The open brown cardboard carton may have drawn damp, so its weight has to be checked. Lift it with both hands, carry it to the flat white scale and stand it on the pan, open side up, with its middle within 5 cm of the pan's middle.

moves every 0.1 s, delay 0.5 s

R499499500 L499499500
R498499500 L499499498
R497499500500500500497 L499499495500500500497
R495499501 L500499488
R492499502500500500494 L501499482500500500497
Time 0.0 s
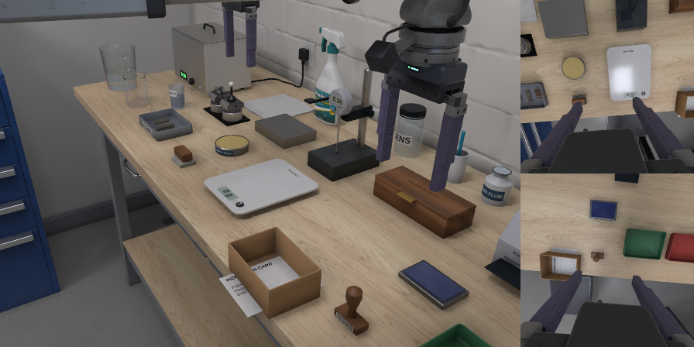C529 R546575385500600500553500415080e522512378 L488575510500600500553500415080e467512496

R489499503 L501499476
R486499504500501500496 L501499470500501500496
R484499505 L502499464
R483499506500500500496 L502499460500500500496
R482499506500500500500 L503499457500500500500
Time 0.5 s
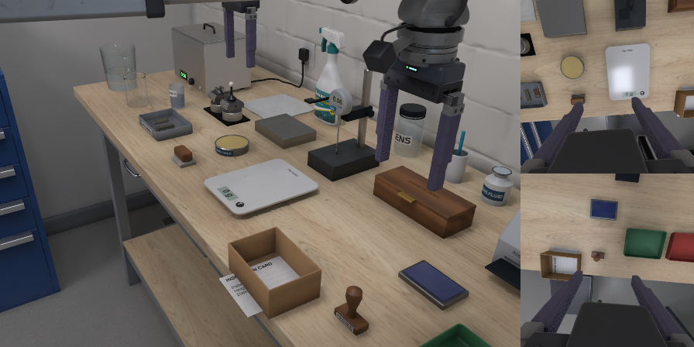C529 R546575385500600500553500415077e521512378 L488575507500600500553500415077e467512494

R481499507500501500495 L504499455500501500495
R479499507 L504499453
R479499508500500500495 L505499450500500499495
R478499508 L505499448
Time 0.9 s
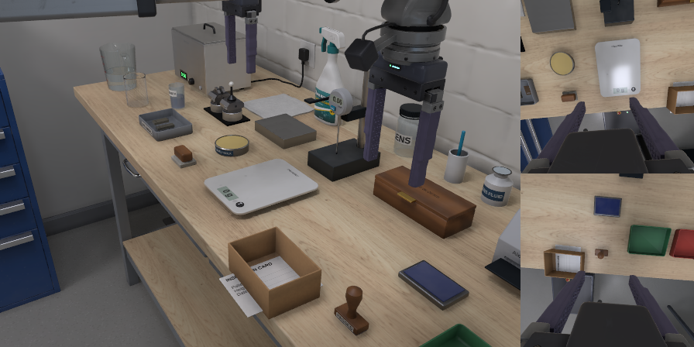C529 R541575386500600500552500415070e517512380 L489575496500600500552500415070e467512484

R479499508500501500496 L505499450499501500496
R479499507 L504499451
R480499507500501500496 L503499452499501500496
R481499506 L502499453
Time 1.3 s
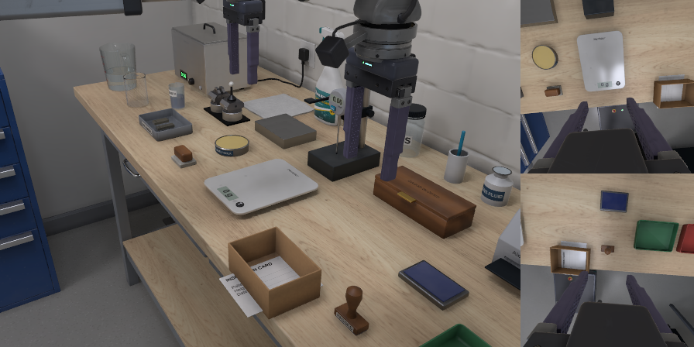C529 R532575390500600500552500414057e507512382 L491575475500600500552501414057e468512463

R482499505500500500497 L502499456500500500497
R483499505 L503499460500500500500
R484499505 L503499464
R486499505 L503499469
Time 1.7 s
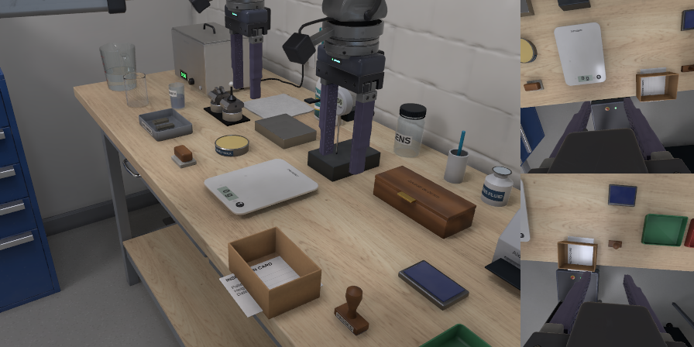C529 R524575393500600500551500414048e499512385 L494575455500600500551500414049e469512446

R489499505500501500497 L502499474500501500497
R491499504 L501499481
R494499503 L501499487
R496499502 L500499494
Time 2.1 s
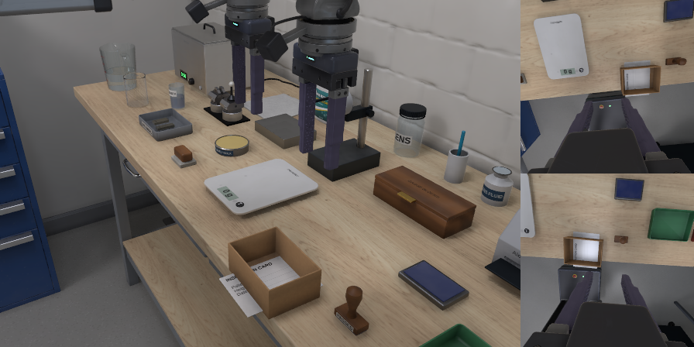C529 R517575395500600500551500414045e493512386 L495575437500600500551500414045e470512432

R498499501
L499499500
hold
hold
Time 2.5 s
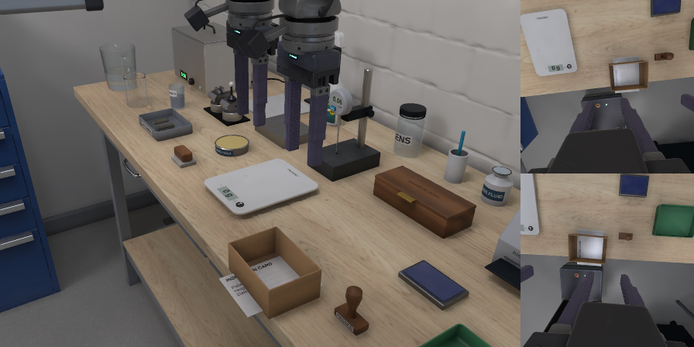C529 R513575396500600500550500413042e490512387 L496575428500600501550501413042e471512425

hold
hold
hold
R498499500
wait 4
R499502501 L499502500
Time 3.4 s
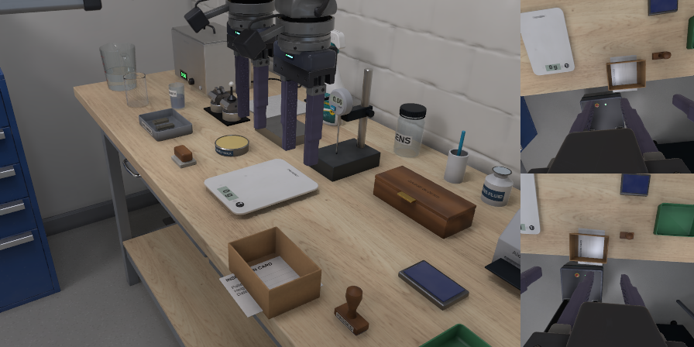C529 R513575397500600500550500413042e489512387 L496575426500600500550501413042e471512424

R499506501e500507499 L499506500e500507501
R500511500e500512499 L499511500e500512501
R500516500e500517499 L500516500e500517501
R499521500e500521499 L500521500e500521501
R499525500e499524499 L499525500e500524501
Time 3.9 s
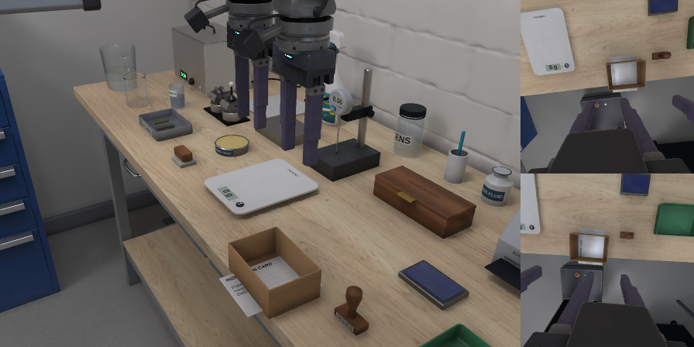C529 R512575397500600500550500413042e489512387 L496575426500600500550501413042e471512424

R499528500e500524499 L499528500e499524501
R499529500e500523499 L499529500e499523501
R499530500e500524499 L499530500e500524501
R499529501e500523500 L499529500e499523501
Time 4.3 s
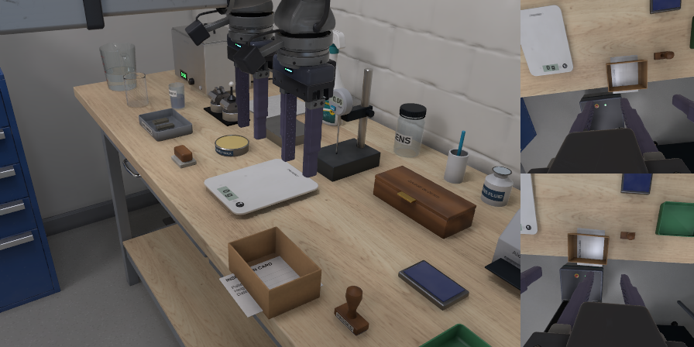C529 R512582397500600500550500413042e489519387 L496582426500600500550500413042e471519424

R499529501e500524500 L499529500e500524501
R499530500e500523500 L500530500e500523501
R500530500e500523499 L500530500e500523501
R500530500e500523499 L499530500e500523501
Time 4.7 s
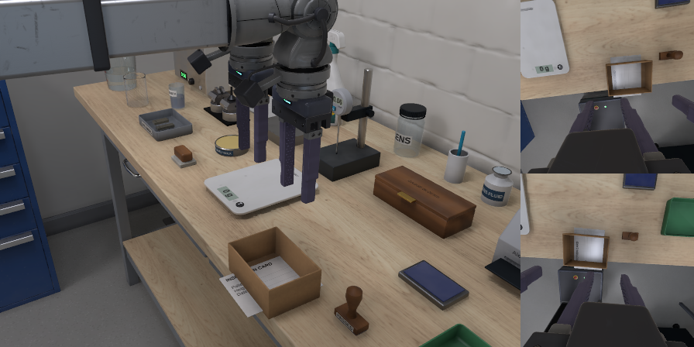C529 R512591397500600500550500413042e489527387 L496591426500600500550500413042e471527424

R499529500e500523499 L499530500e499523501
R499530500e499524499 L499530501e499524501
R499529500e500523499 L499529501e500523501
R499529501e500523500 L499529500e499523501
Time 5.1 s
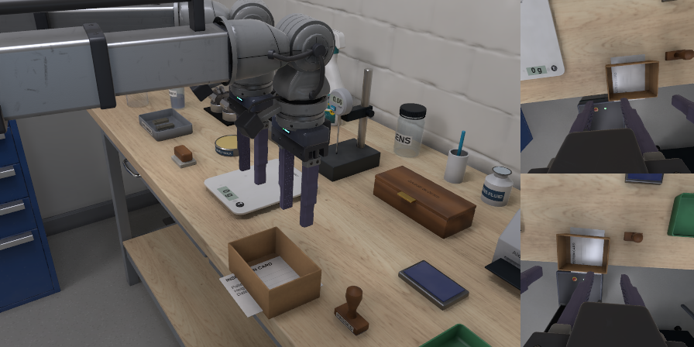C529 R512601397500600500550500413042e489536387 L496601426500600500550500413042e471536424

R499529501e500523500 L499529500e500523500
R499529500e500523499 L500529500e500523500
R500529500e500523499 L500529500e500523501
R500530500e500524499 L499530500e500524501
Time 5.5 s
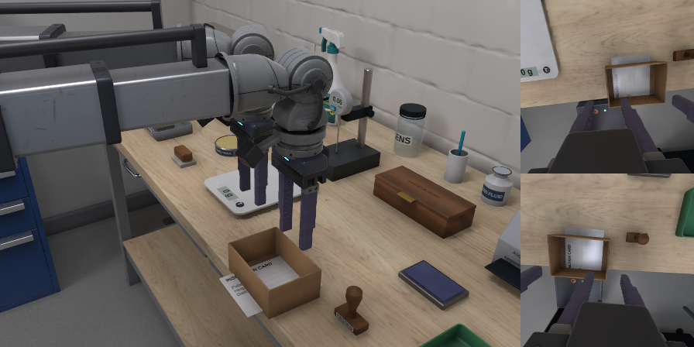C529 R512612397500600500550500413042e489549387 L496612426500600500550500413042e471549424

R499528500e500523499 L499528500e499523501
R499528500e499523499 L499529500e499523501
R499528500e500523499 L499528500e500523501
R499527501e500523500 L499527500e499523501
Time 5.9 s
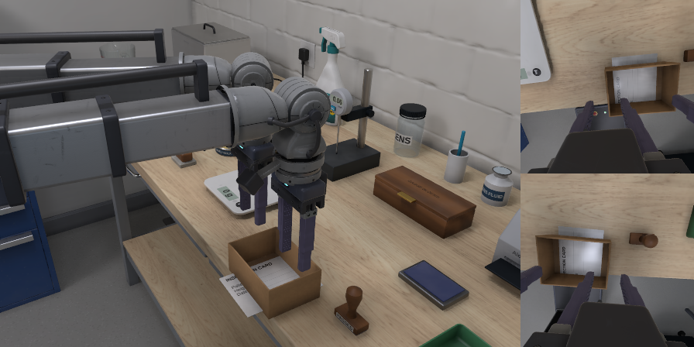C529 R512620397500600500550500413042e489556387 L496620426500600500550500413042e471556424

R499523501e500523499 L500523500e500523501
R499517500e500518499 L500517500e500518501
R500509500e500510499 L499509500e499510501
L499502500
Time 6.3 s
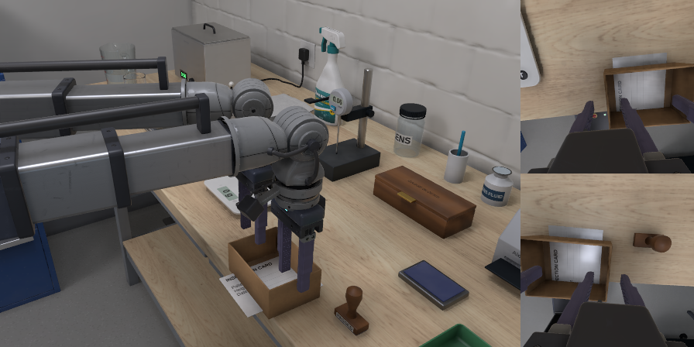C529 R512631397500600500550500413042e489567387 L496631426500600500550500413042e471567424

hold
hold
R499499500500500500495 L499499500500500500495
hold
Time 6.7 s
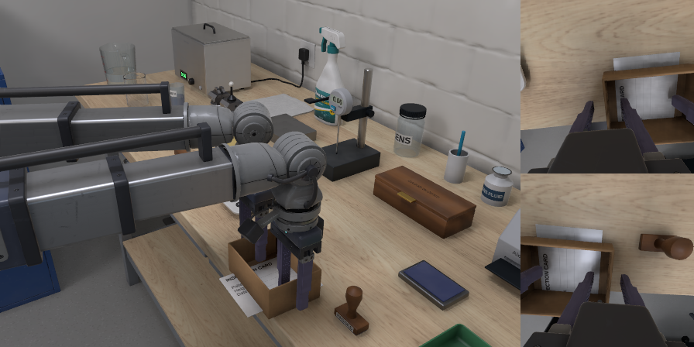C529 R512639397500600500550500413042e489576387 L496639426500600500550500413042e471576424

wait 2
L500499501500500500495
R499499500500500500495
L499499500499500500495
R499499500500500500495
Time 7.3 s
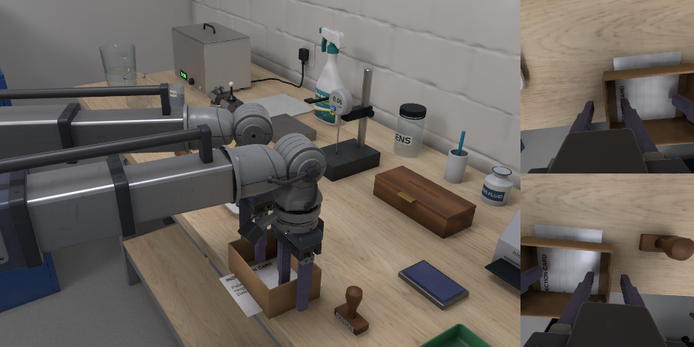C529 R512639397500600500550500413042e489577387 L496639426500600500550501413042e471577424

L499499500500500499495
R500499500500500500495
L500499500500500500495
R500499501500500500495
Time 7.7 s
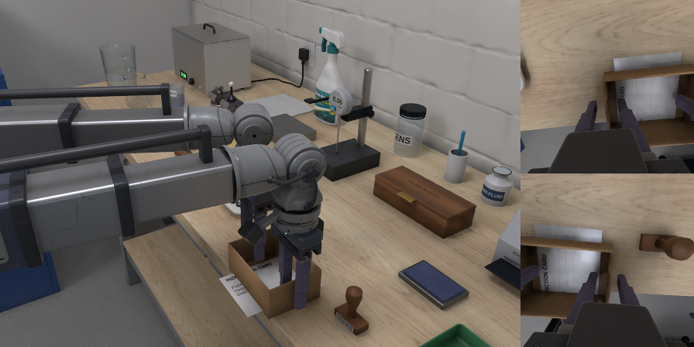C529 R512639397500600500550500413032e489577387 L496639426500600500550501413029e471577424

L499499500500500500495
R499499500500500500495 L499499500
L499499500500500500496
R499499500500500500497
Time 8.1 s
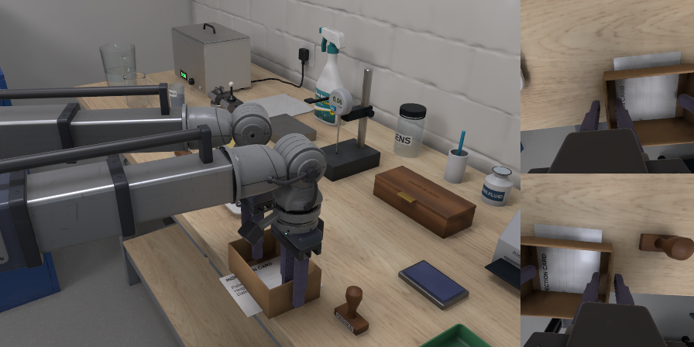C529 R512639397500600500550500413022e489577387 L496639426500600500550500413019e471577424

L499499500500500500497
R499499501500500499497
hold
R499499501501500500497
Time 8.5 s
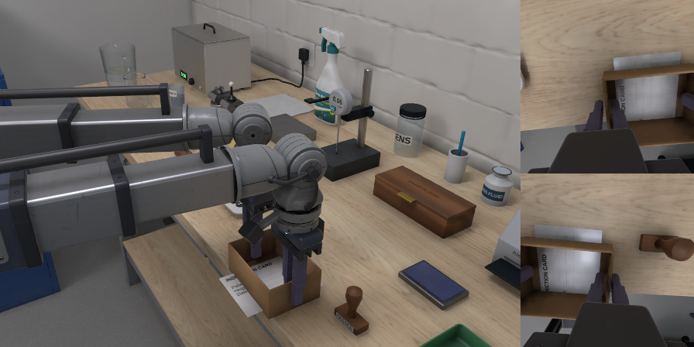C529 R512639397500600500550500413012e490577387 L496639426500600500550500413009e471577424

L500499499500500500497
R499499501500500500500
R499499501500500500505
L500499500500500500505
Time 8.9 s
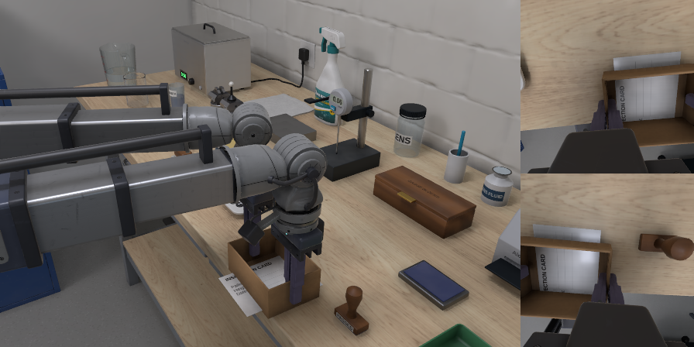C529 R512639397500600500550500413003e489577387 L496639427500600500550500413003e471577424

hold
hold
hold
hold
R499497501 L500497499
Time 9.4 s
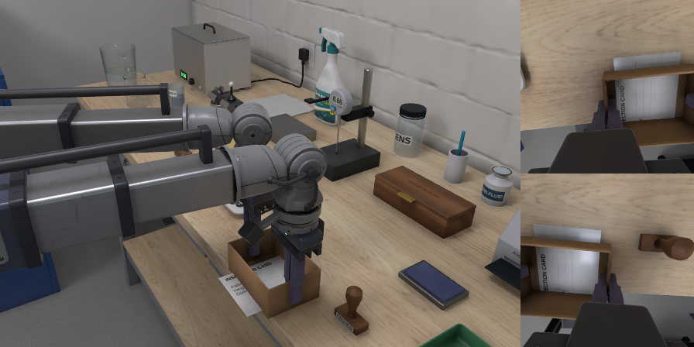C529 R512639397500600500550500413002e489577387 L496639426500600500550500413002e471577424

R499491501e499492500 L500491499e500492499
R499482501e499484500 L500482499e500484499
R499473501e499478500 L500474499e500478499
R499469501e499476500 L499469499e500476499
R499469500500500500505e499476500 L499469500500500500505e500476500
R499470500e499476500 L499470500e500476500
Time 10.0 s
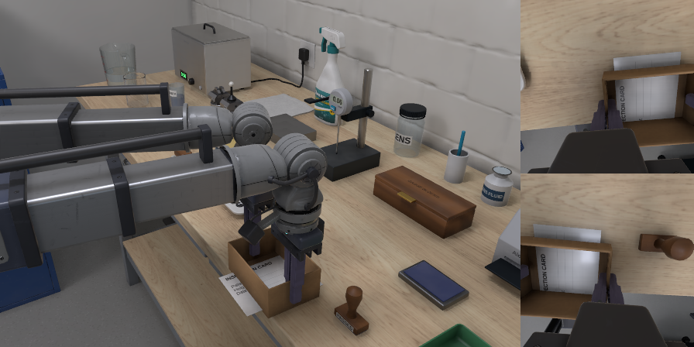C529 R513639397500600500550500413002e489576387 L496639427500600500550500413003e471576424

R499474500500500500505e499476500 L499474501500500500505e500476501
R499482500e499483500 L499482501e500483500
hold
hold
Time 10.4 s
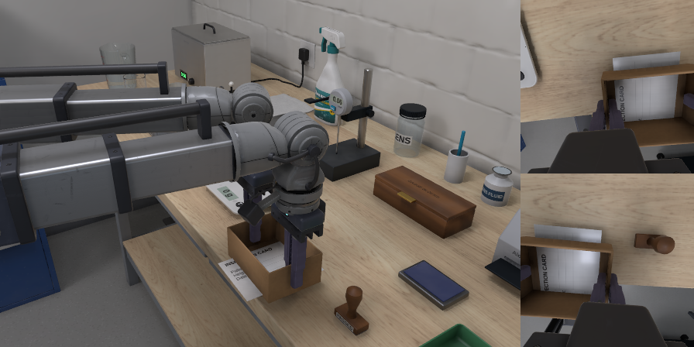C529 R513630397500600500550500413005e489568387 L496630426500600500550500413005e471568424

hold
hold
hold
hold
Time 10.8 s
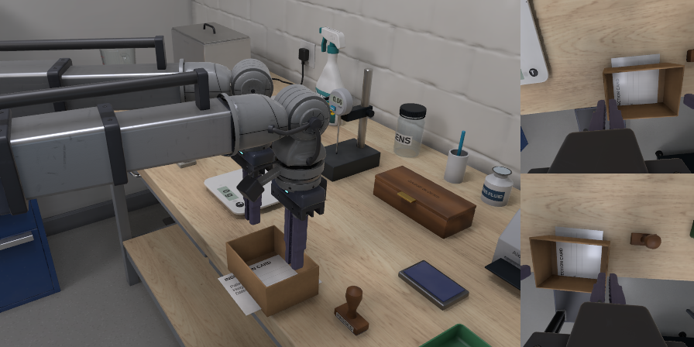C529 R512622397500600500550500413005e489559387 L496622426500600500550500413006e471559424

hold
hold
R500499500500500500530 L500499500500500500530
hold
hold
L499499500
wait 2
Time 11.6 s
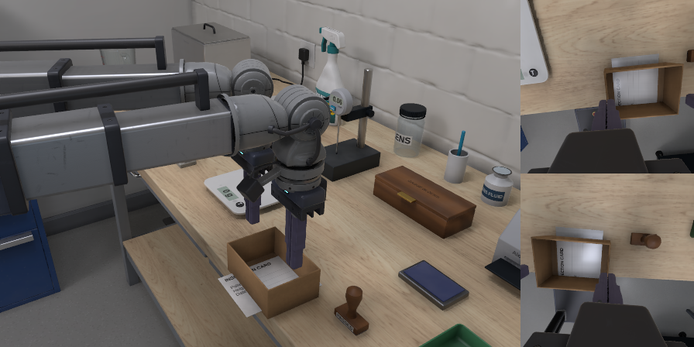C529 R512622397500600500550500413000e489559387 L496622426500600500550500413000e471559424

hold
hold
hold
hold
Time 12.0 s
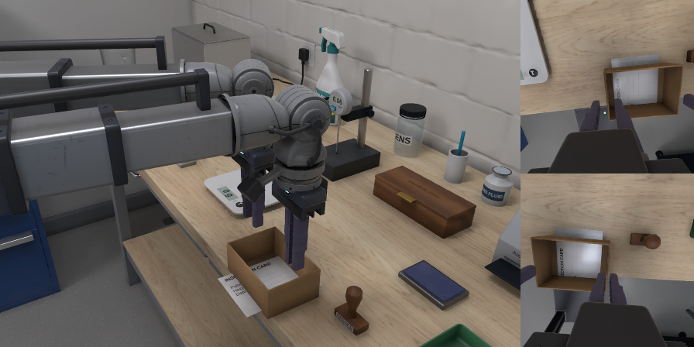C529 R513622397500600500550500413012e490559387 L496622426500600500550500413027e471559424

hold
hold
L498499500
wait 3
R499500500
R499504500e499505500 L500504501e500505501
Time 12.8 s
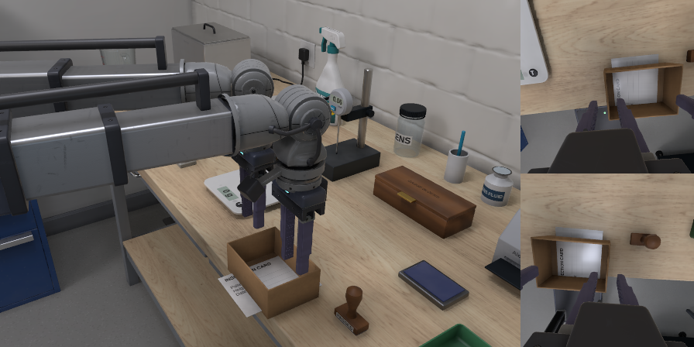C529 R513622397500600500550500413030e490559387 L496622426500600500550500413031e471559424

R499512500e499513500 L500512501e500513501
R499521500e499520500 L499521500e499520500
R499526501e499523500 L499526500e499523500
R499529501e499524500 L499529500e499524500
R499529500e499523500 L499529500e500523500
R500527500e500523500 L499527500e499523500
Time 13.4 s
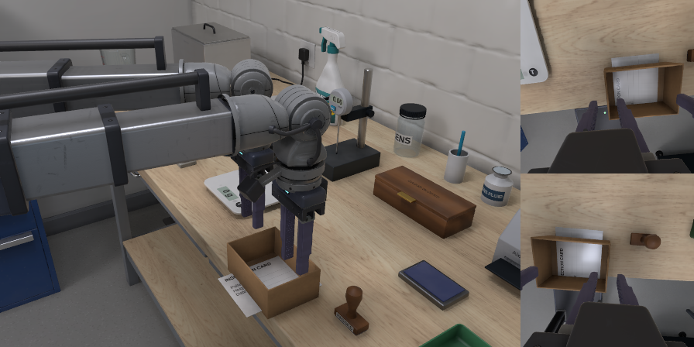C529 R512622397500600500550500413030e489560387 L496622426500600500550500413031e471560424

R500522500e500523500 L500522500e500523500
R500513500e499515500 L500514500e500515500
R499504500
L499498500
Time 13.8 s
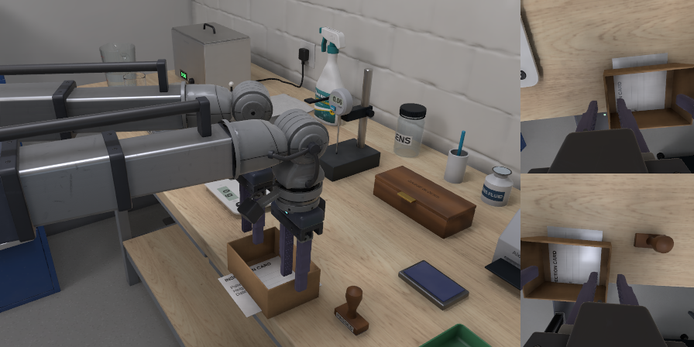C529 R512632397500600500550500413030e489569387 L496632426500600500550500413031e471569424

hold
hold
R499499500500500500470 L499499500500500500470
hold
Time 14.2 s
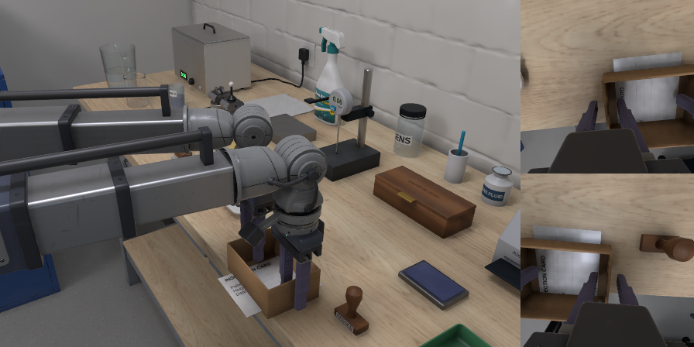C529 R513640397500600500550500413030e489578387 L496640426500600500550500413031e471578424

hold
hold
hold
hold
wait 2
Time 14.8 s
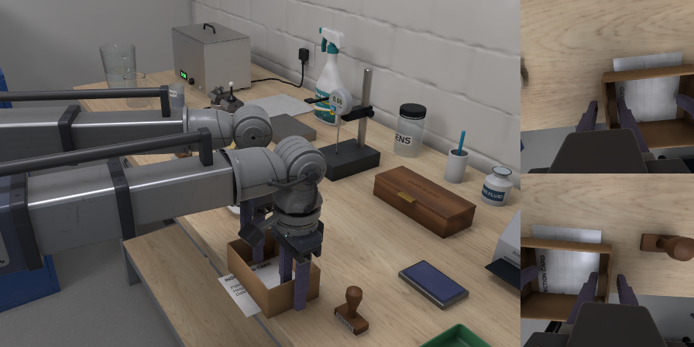C529 R512640397500600500550500413030e489577387 L496640426500600500550500413027e471577424

L500499500
hold
hold
R499497501 L500497500
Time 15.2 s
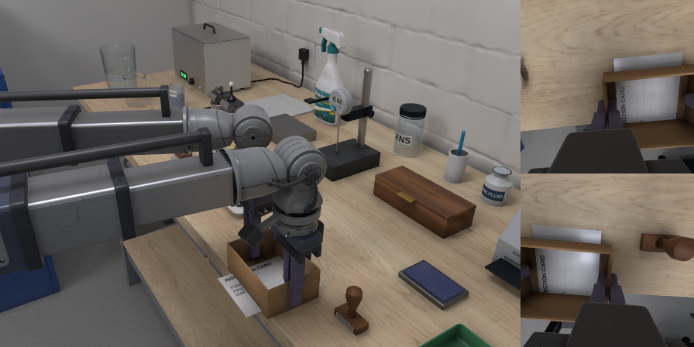C529 R512640397500600500550500413003e489577387 L496640426500600500550500413003e471577424

R499492501e499493500 L500492500e500493500
R499483501e499485500 L499483500e499485500
R499475501e499478500 L499475500e499478499
R499470501e499475500 L499470499e499475499
R499470501e499476500 L500470499e500476499
R499472501e499477500 L500472499e500477499
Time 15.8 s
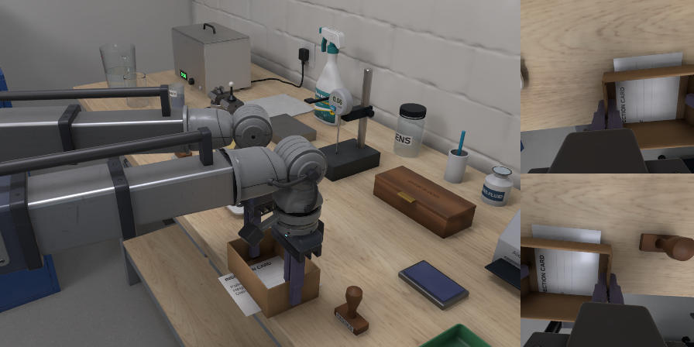C529 R512639397500600500550500413002e489576387 L496639427500600500550500413002e471576424

R499477501e499478500 L500477499e500478499
R499486501e499487500 L499486499e499487499
hold
hold
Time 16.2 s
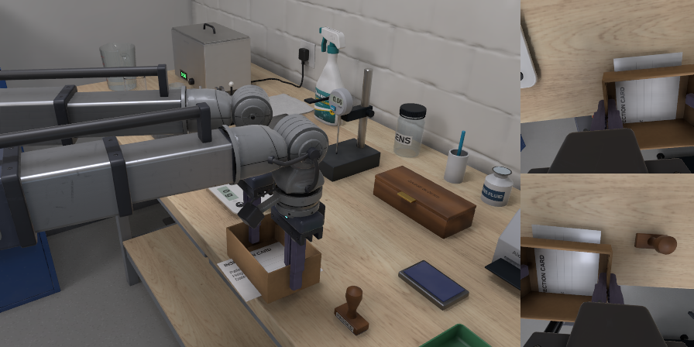C529 R512631397500600500550500413002e489569387 L496631427500600500550500413002e471569424

hold
hold
R499498502 L499498501
R499498504 L499499503
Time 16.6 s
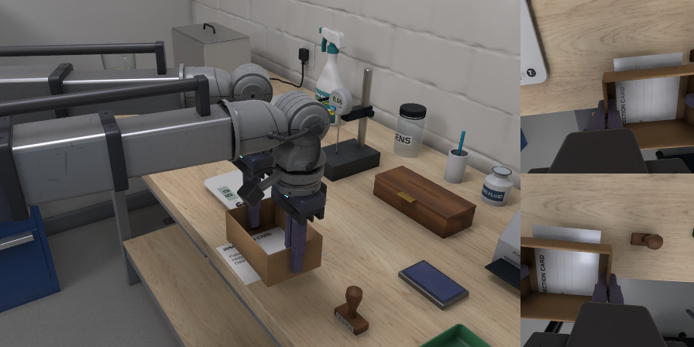C529 R512624397500600500550500413002e489561387 L496624427500600500550500413002e471561424

R499499507 L499499506
R499499510 L499499508
R499499513 L500499511
R499499516 L500499514
R499499518 L500499518
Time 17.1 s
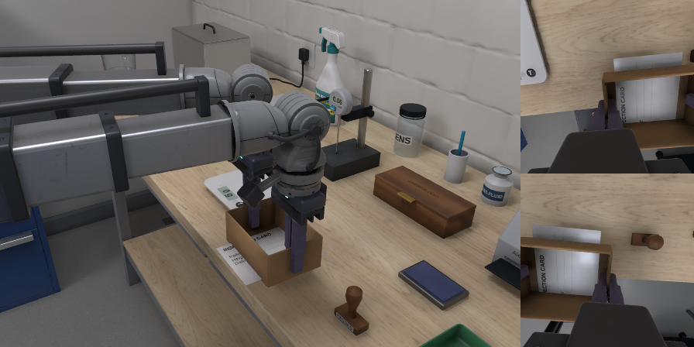C529 R512624397500600500550500413002e489561387 L496624427500600500550500413002e471561424

R499499520 L499499520
R499499523 L499499522
R499499525 L500499525
R499499527 L500499526
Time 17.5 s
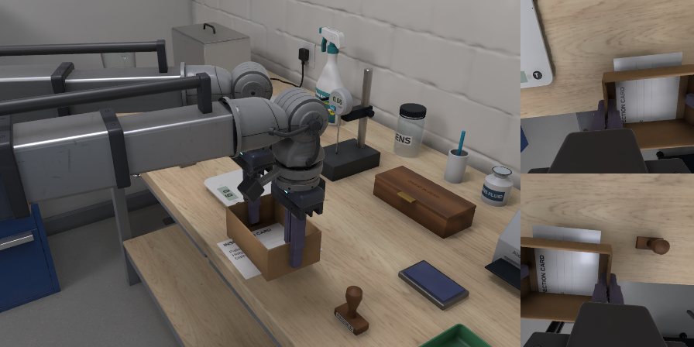C529 R512624402500600500550500413002e490561392 L496624432500600500550500413002e471561429

R500499528 L499499527
R499499530 L499499529
R499499531 L499499530
R498499532 L499499531
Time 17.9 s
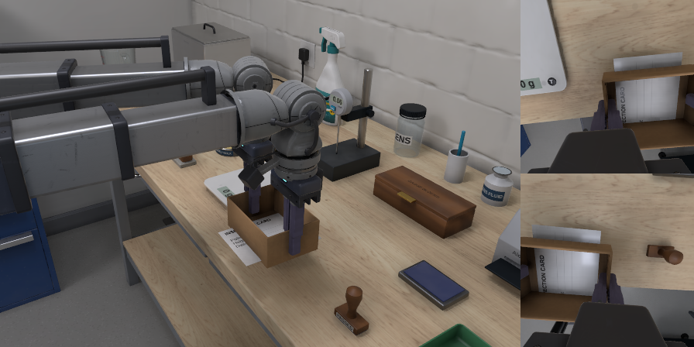C529 R512624411500600500550500413002e490561399 L496624440500600500550500413002e471561436

R498499533 L500499531
R498499533 L500499532
R498499534 L500499532
R498499535 L500499532
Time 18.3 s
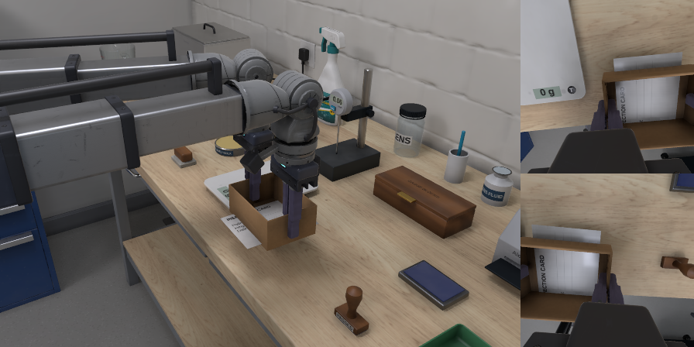C529 R512624421500600500550500413002e491561407 L496624451500600500550500413002e471561444

R498499535 L500499532
R498499534 L500499532
R498499534 L499499531
R498499533 L499499530
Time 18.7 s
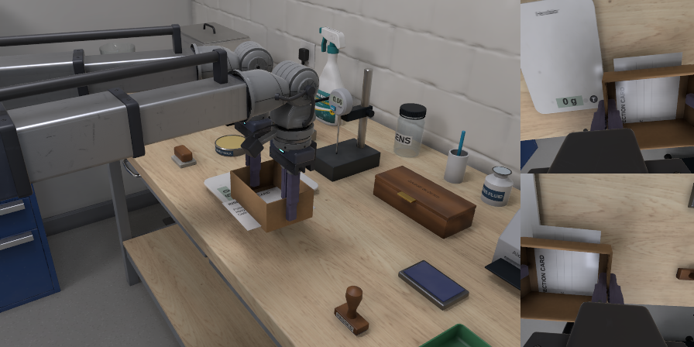C529 R512624434500600500550500413002e492561418 L496624464500600500550500413002e472561455

R498499533 L499499529
R499499532 L499499528
R500499530 L499499527
R499499528 L500499525
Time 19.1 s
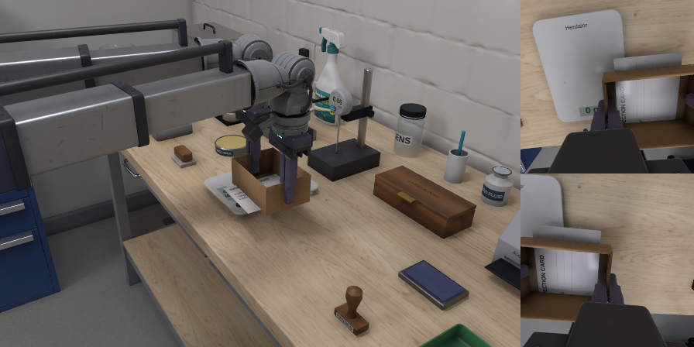C529 R512624449500600500550500413002e493561433 L495624479500600500550500413002e472561470

R499499526 L500499523
R498499524 L499499521
R498499522 L499499520
R499499520 L499499518
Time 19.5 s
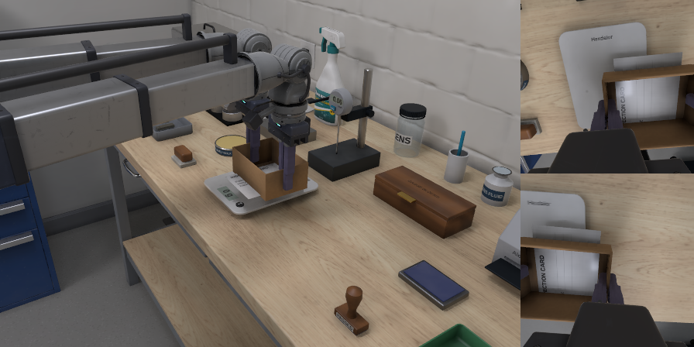C529 R512624460500600500550500413002e493561442 L495624490500600500550500414002e472561478

R499499517 L500499515
R499498514 L499498512
R499498511 L499498509
R499498508 L499498506
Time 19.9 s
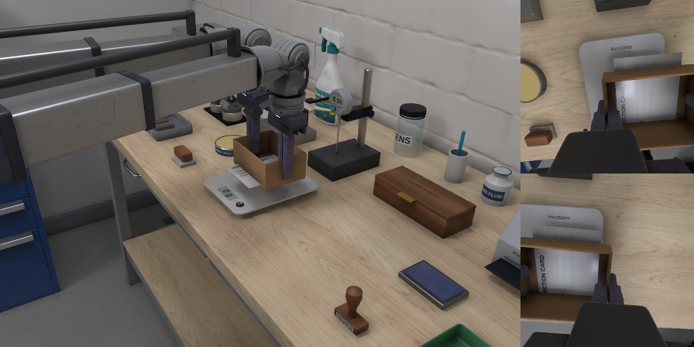C529 R512624471500600500550500413002e494561454 L495624501500600500550500413002e473561489

R500499505 L500499503
hold
hold
hold
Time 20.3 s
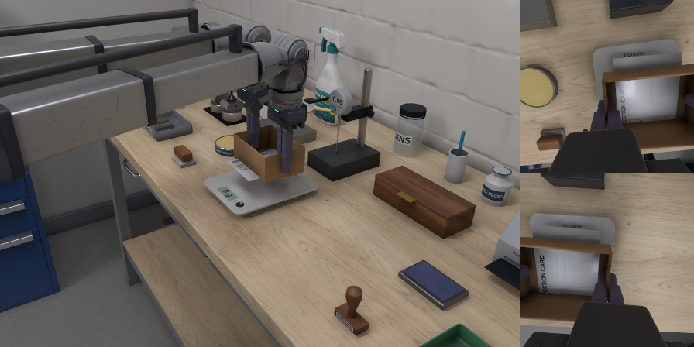C529 R512624477500600500550500413002e494561459 L495624507500600500550500414002e473561494

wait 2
R499500499 L500500498
hold
R500501500 L500501498
R500501500 L500501498
R499502500 L499502498
R499502499 L499502497
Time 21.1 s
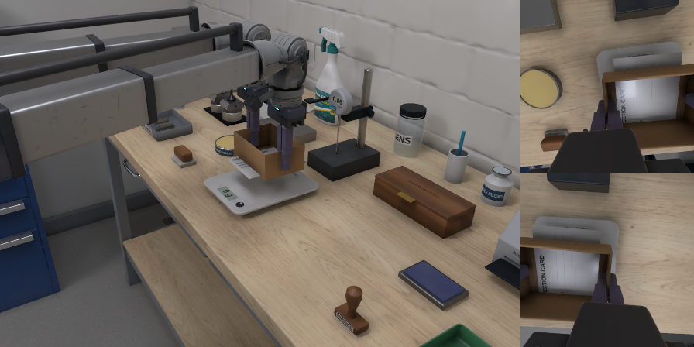C529 R512624479500600500550500413002e494561461 L495624508500600500550500414002e473561495

R499502499 L500502497
R500502499 L500502497
R500503500 L500503498
R500503500 L500503498
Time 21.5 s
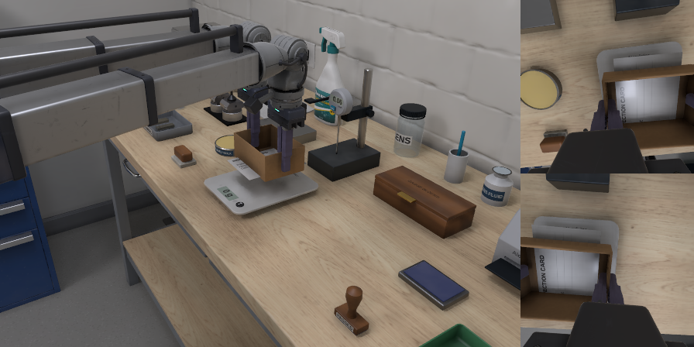C529 R512625479500600500550500413002e494562461 L495625508500600500550500414002e473562496

R499504500 L500504498
R499504499 L499504498
R499504499 L499504497
R500504499 L500504498
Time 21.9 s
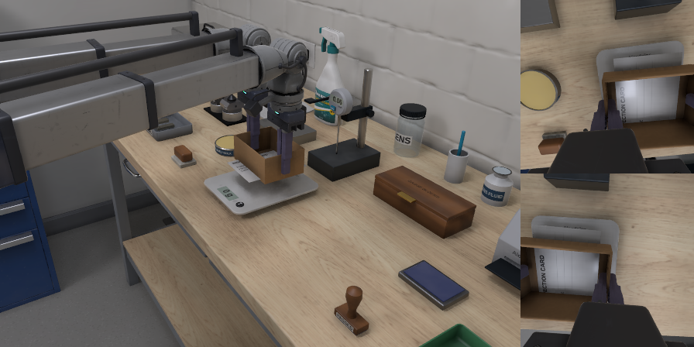C529 R512626478500600500550500413002e494563461 L495626508500600500550500413002e473563495

R500504500 L500504498
R500504500 L500504498
R499504499 L499504498
R499504499 L499504497
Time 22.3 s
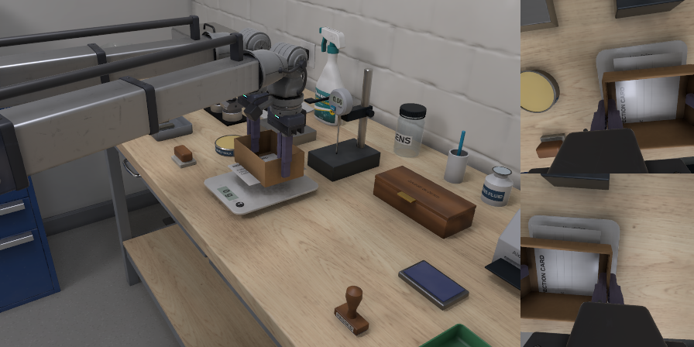C529 R512628479500600500550500413002e494566461 L495628508500600500550500413002e473566496

R499504499 L500504497
R500503500 L500503498
R500503500 L500503498
R500503500 L500503498
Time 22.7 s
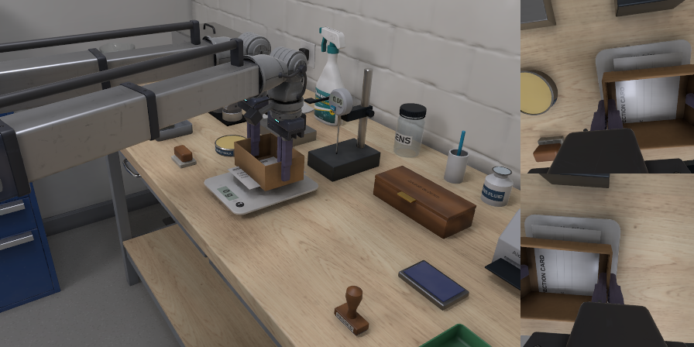C529 R512631479500600500550500413002e494568461 L495631508500600500550500414002e473568496

R499503499 L500503497
R499503499 L500503497
R499503499 L500502498
R500502500 L500502498
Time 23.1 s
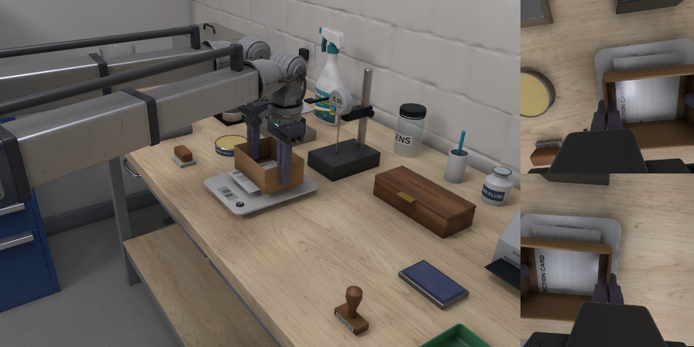C529 R512633478500600500550500413002e494570461 L495633508500600500550500413002e473570495

R500501500 L500501498
R499501500 L499501498
R499500499
R499498499500500500500 L499498499500500500500
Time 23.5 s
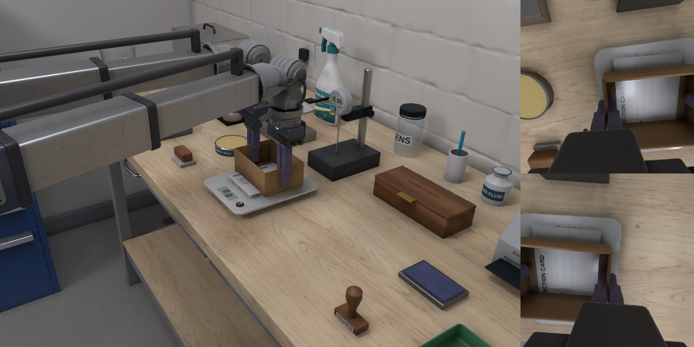C529 R512635478500600500550500413002e494572461 L495635508500600500550500413002e473572495

hold
hold
R500499499 L500499499
hold
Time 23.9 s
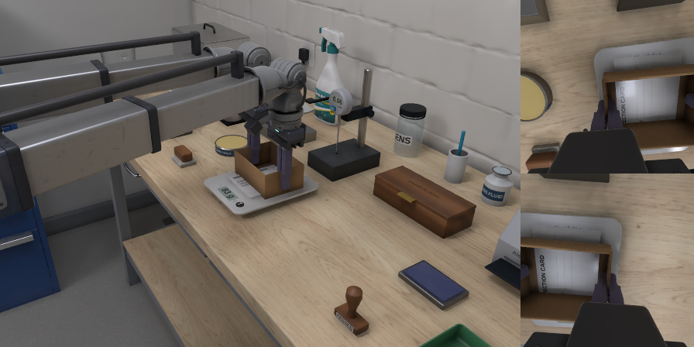C529 R512636479500600500550500413002e494573461 L495636508500600500550500414002e473573496

R500499499500500500540 L500499499500500500540
R500499499500500500540 L500499499500500500540
R500499499500500500540 L500499499500500500540
R500499499500500500540 L500499499500500500540
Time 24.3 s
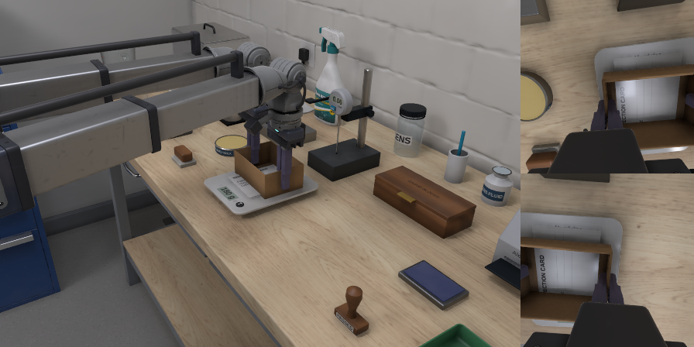C529 R512636479500600500550500413002e494573461 L495636508500600500550500414002e473573496

R499498499500500500540 L499498500500500500540
R499498499500500500540 L499498500500500500540
R499498499500500500540 L499498500500500500540
R500499500500500500540 L499499499500500500540
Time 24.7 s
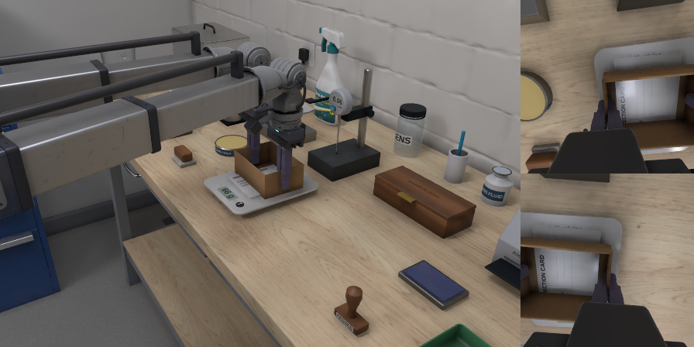C529 R512636479500600500550500414002e494573461 L495636508500600500550500414003e473573496

R500499500500500500539 L499499499500500500532
hold
R499499499
hold
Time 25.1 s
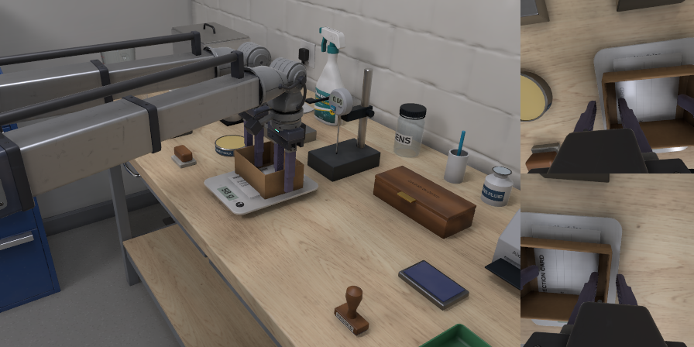C529 R512636478500600500550500414032e494573461 L495636508500600500550500414039e474573496

hold
hold
hold
hold
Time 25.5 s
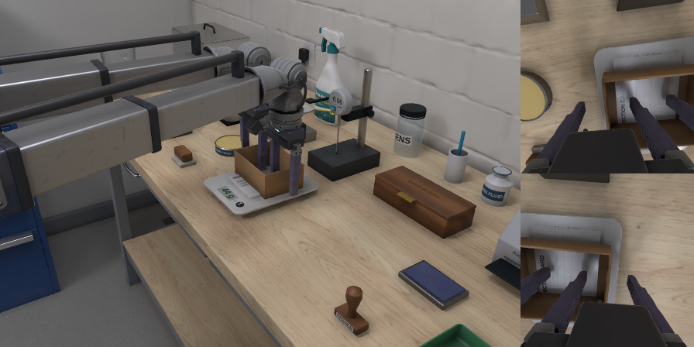C529 R512636479499600500550500414068e495573461 L495636508500600500550500414075e474573496

hold
hold
hold
R499498498
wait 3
L500498499
R500495500 L500495499
R500490500e500491500 L499489499e500491498
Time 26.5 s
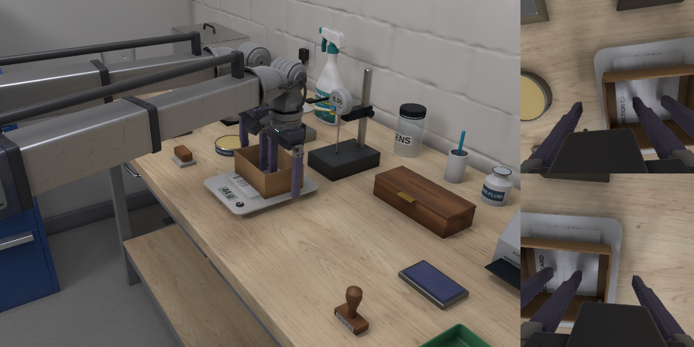C529 R512636478499600500550500414080e494573460 L495636508500600500550500414080e474573496

R499483499e500484500 L499482499e499484499
R499476499e499479499 L499476499e499479499
R499471499e499477500 L499470499e500477499
R499467500e500476500 L499467499e500476499
R499467499e499476500 L500467499e500476499
R499469499e500477500 L500469499e500477499
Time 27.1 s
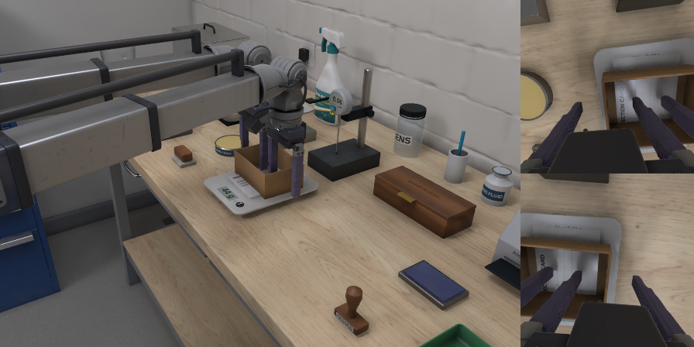C529 R512634478499600500550500414080e495571461 L495634508500600500550500414080e474571496

R500468499e500477500 L499468499e500477499
R500468500e500476500 L499468500e499476499
R500468500e500476500 L499468500e499476500
R499468499e499477500 L499468500e500477500
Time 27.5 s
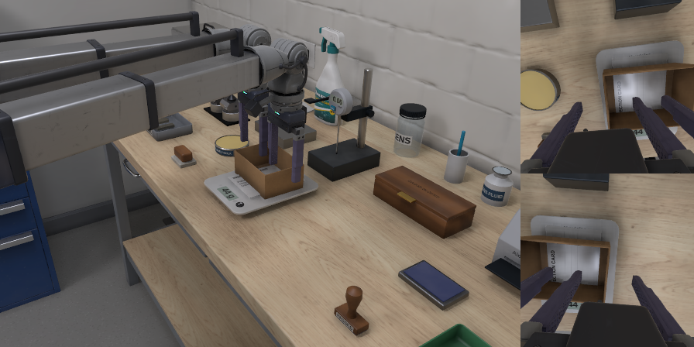C529 R512625478499600500550500414080e494562461 L495625508500600500550500414080e474562496

R499468499e499476499 L499468499e500476499
R499468499e499476499 L499468499e500476499
R499468499e500476500 L500468499e500476499
R499470499e499477500 L500470499e500477499
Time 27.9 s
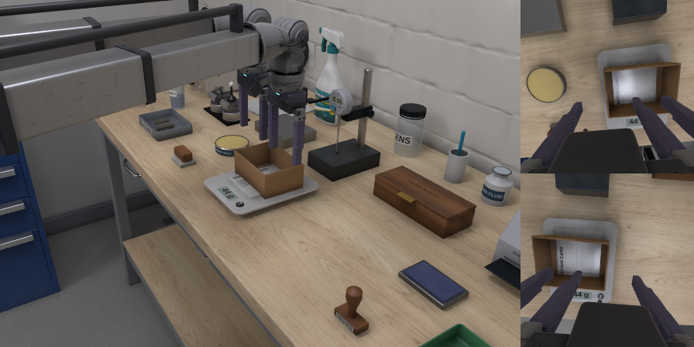C529 R512615478499600500550500414080e495552461 L495615508499600500550500414080e474552495

R499475499e500477500 L500475499e500477499
R500482500e500483500 L499482499e499483499
hold
hold
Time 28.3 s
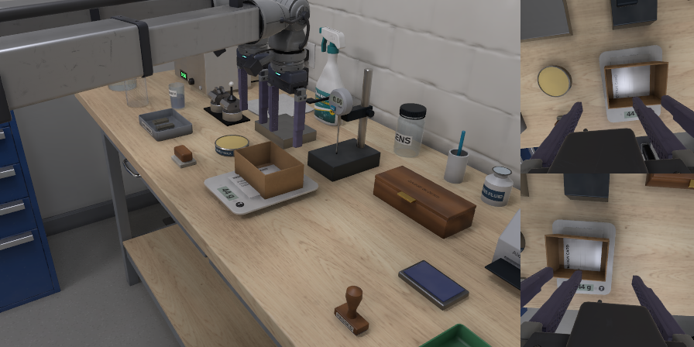C529 R512605478499600500550500414080e495542461 L495605508500600500550500414080e474542496

R499500499
hold
hold
hold
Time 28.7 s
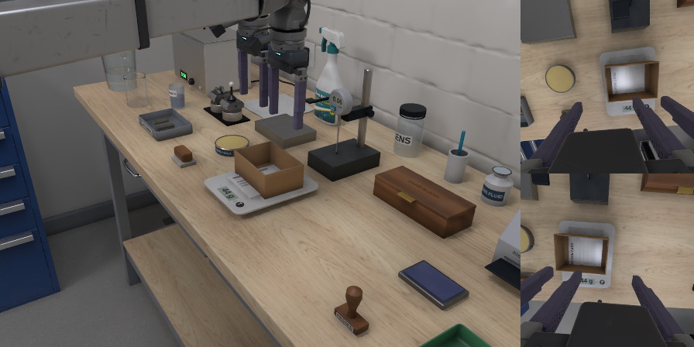C529 R512595478499600500550500414080e495533461 L495595508500600500550500414080e474533495

hold
hold
hold
hold
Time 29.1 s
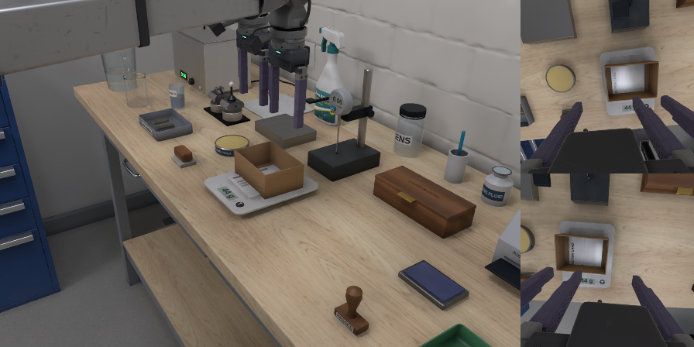C529 R512596478499600500550500414080e495533461 L495596508500600500550500414080e474533495

hold
hold
hold
hold
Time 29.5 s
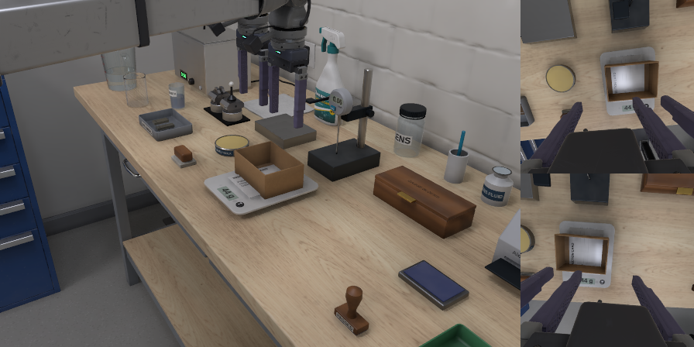C529 R512596478499600500550500414080e494533460 L495596508500600500550500414080e474533495

hold
hold
hold
hold
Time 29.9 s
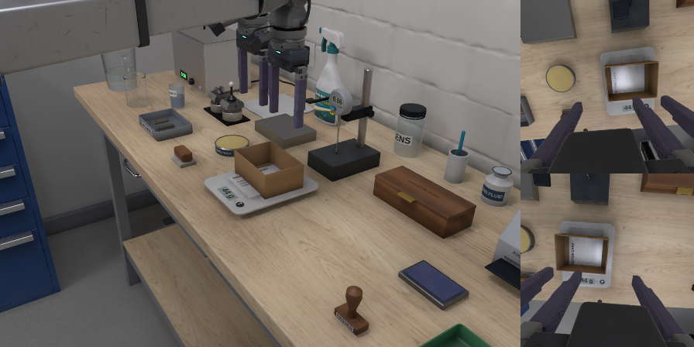C529 R512596478499600500550500414080e494533460 L495596508500600500550500414080e474533495

done
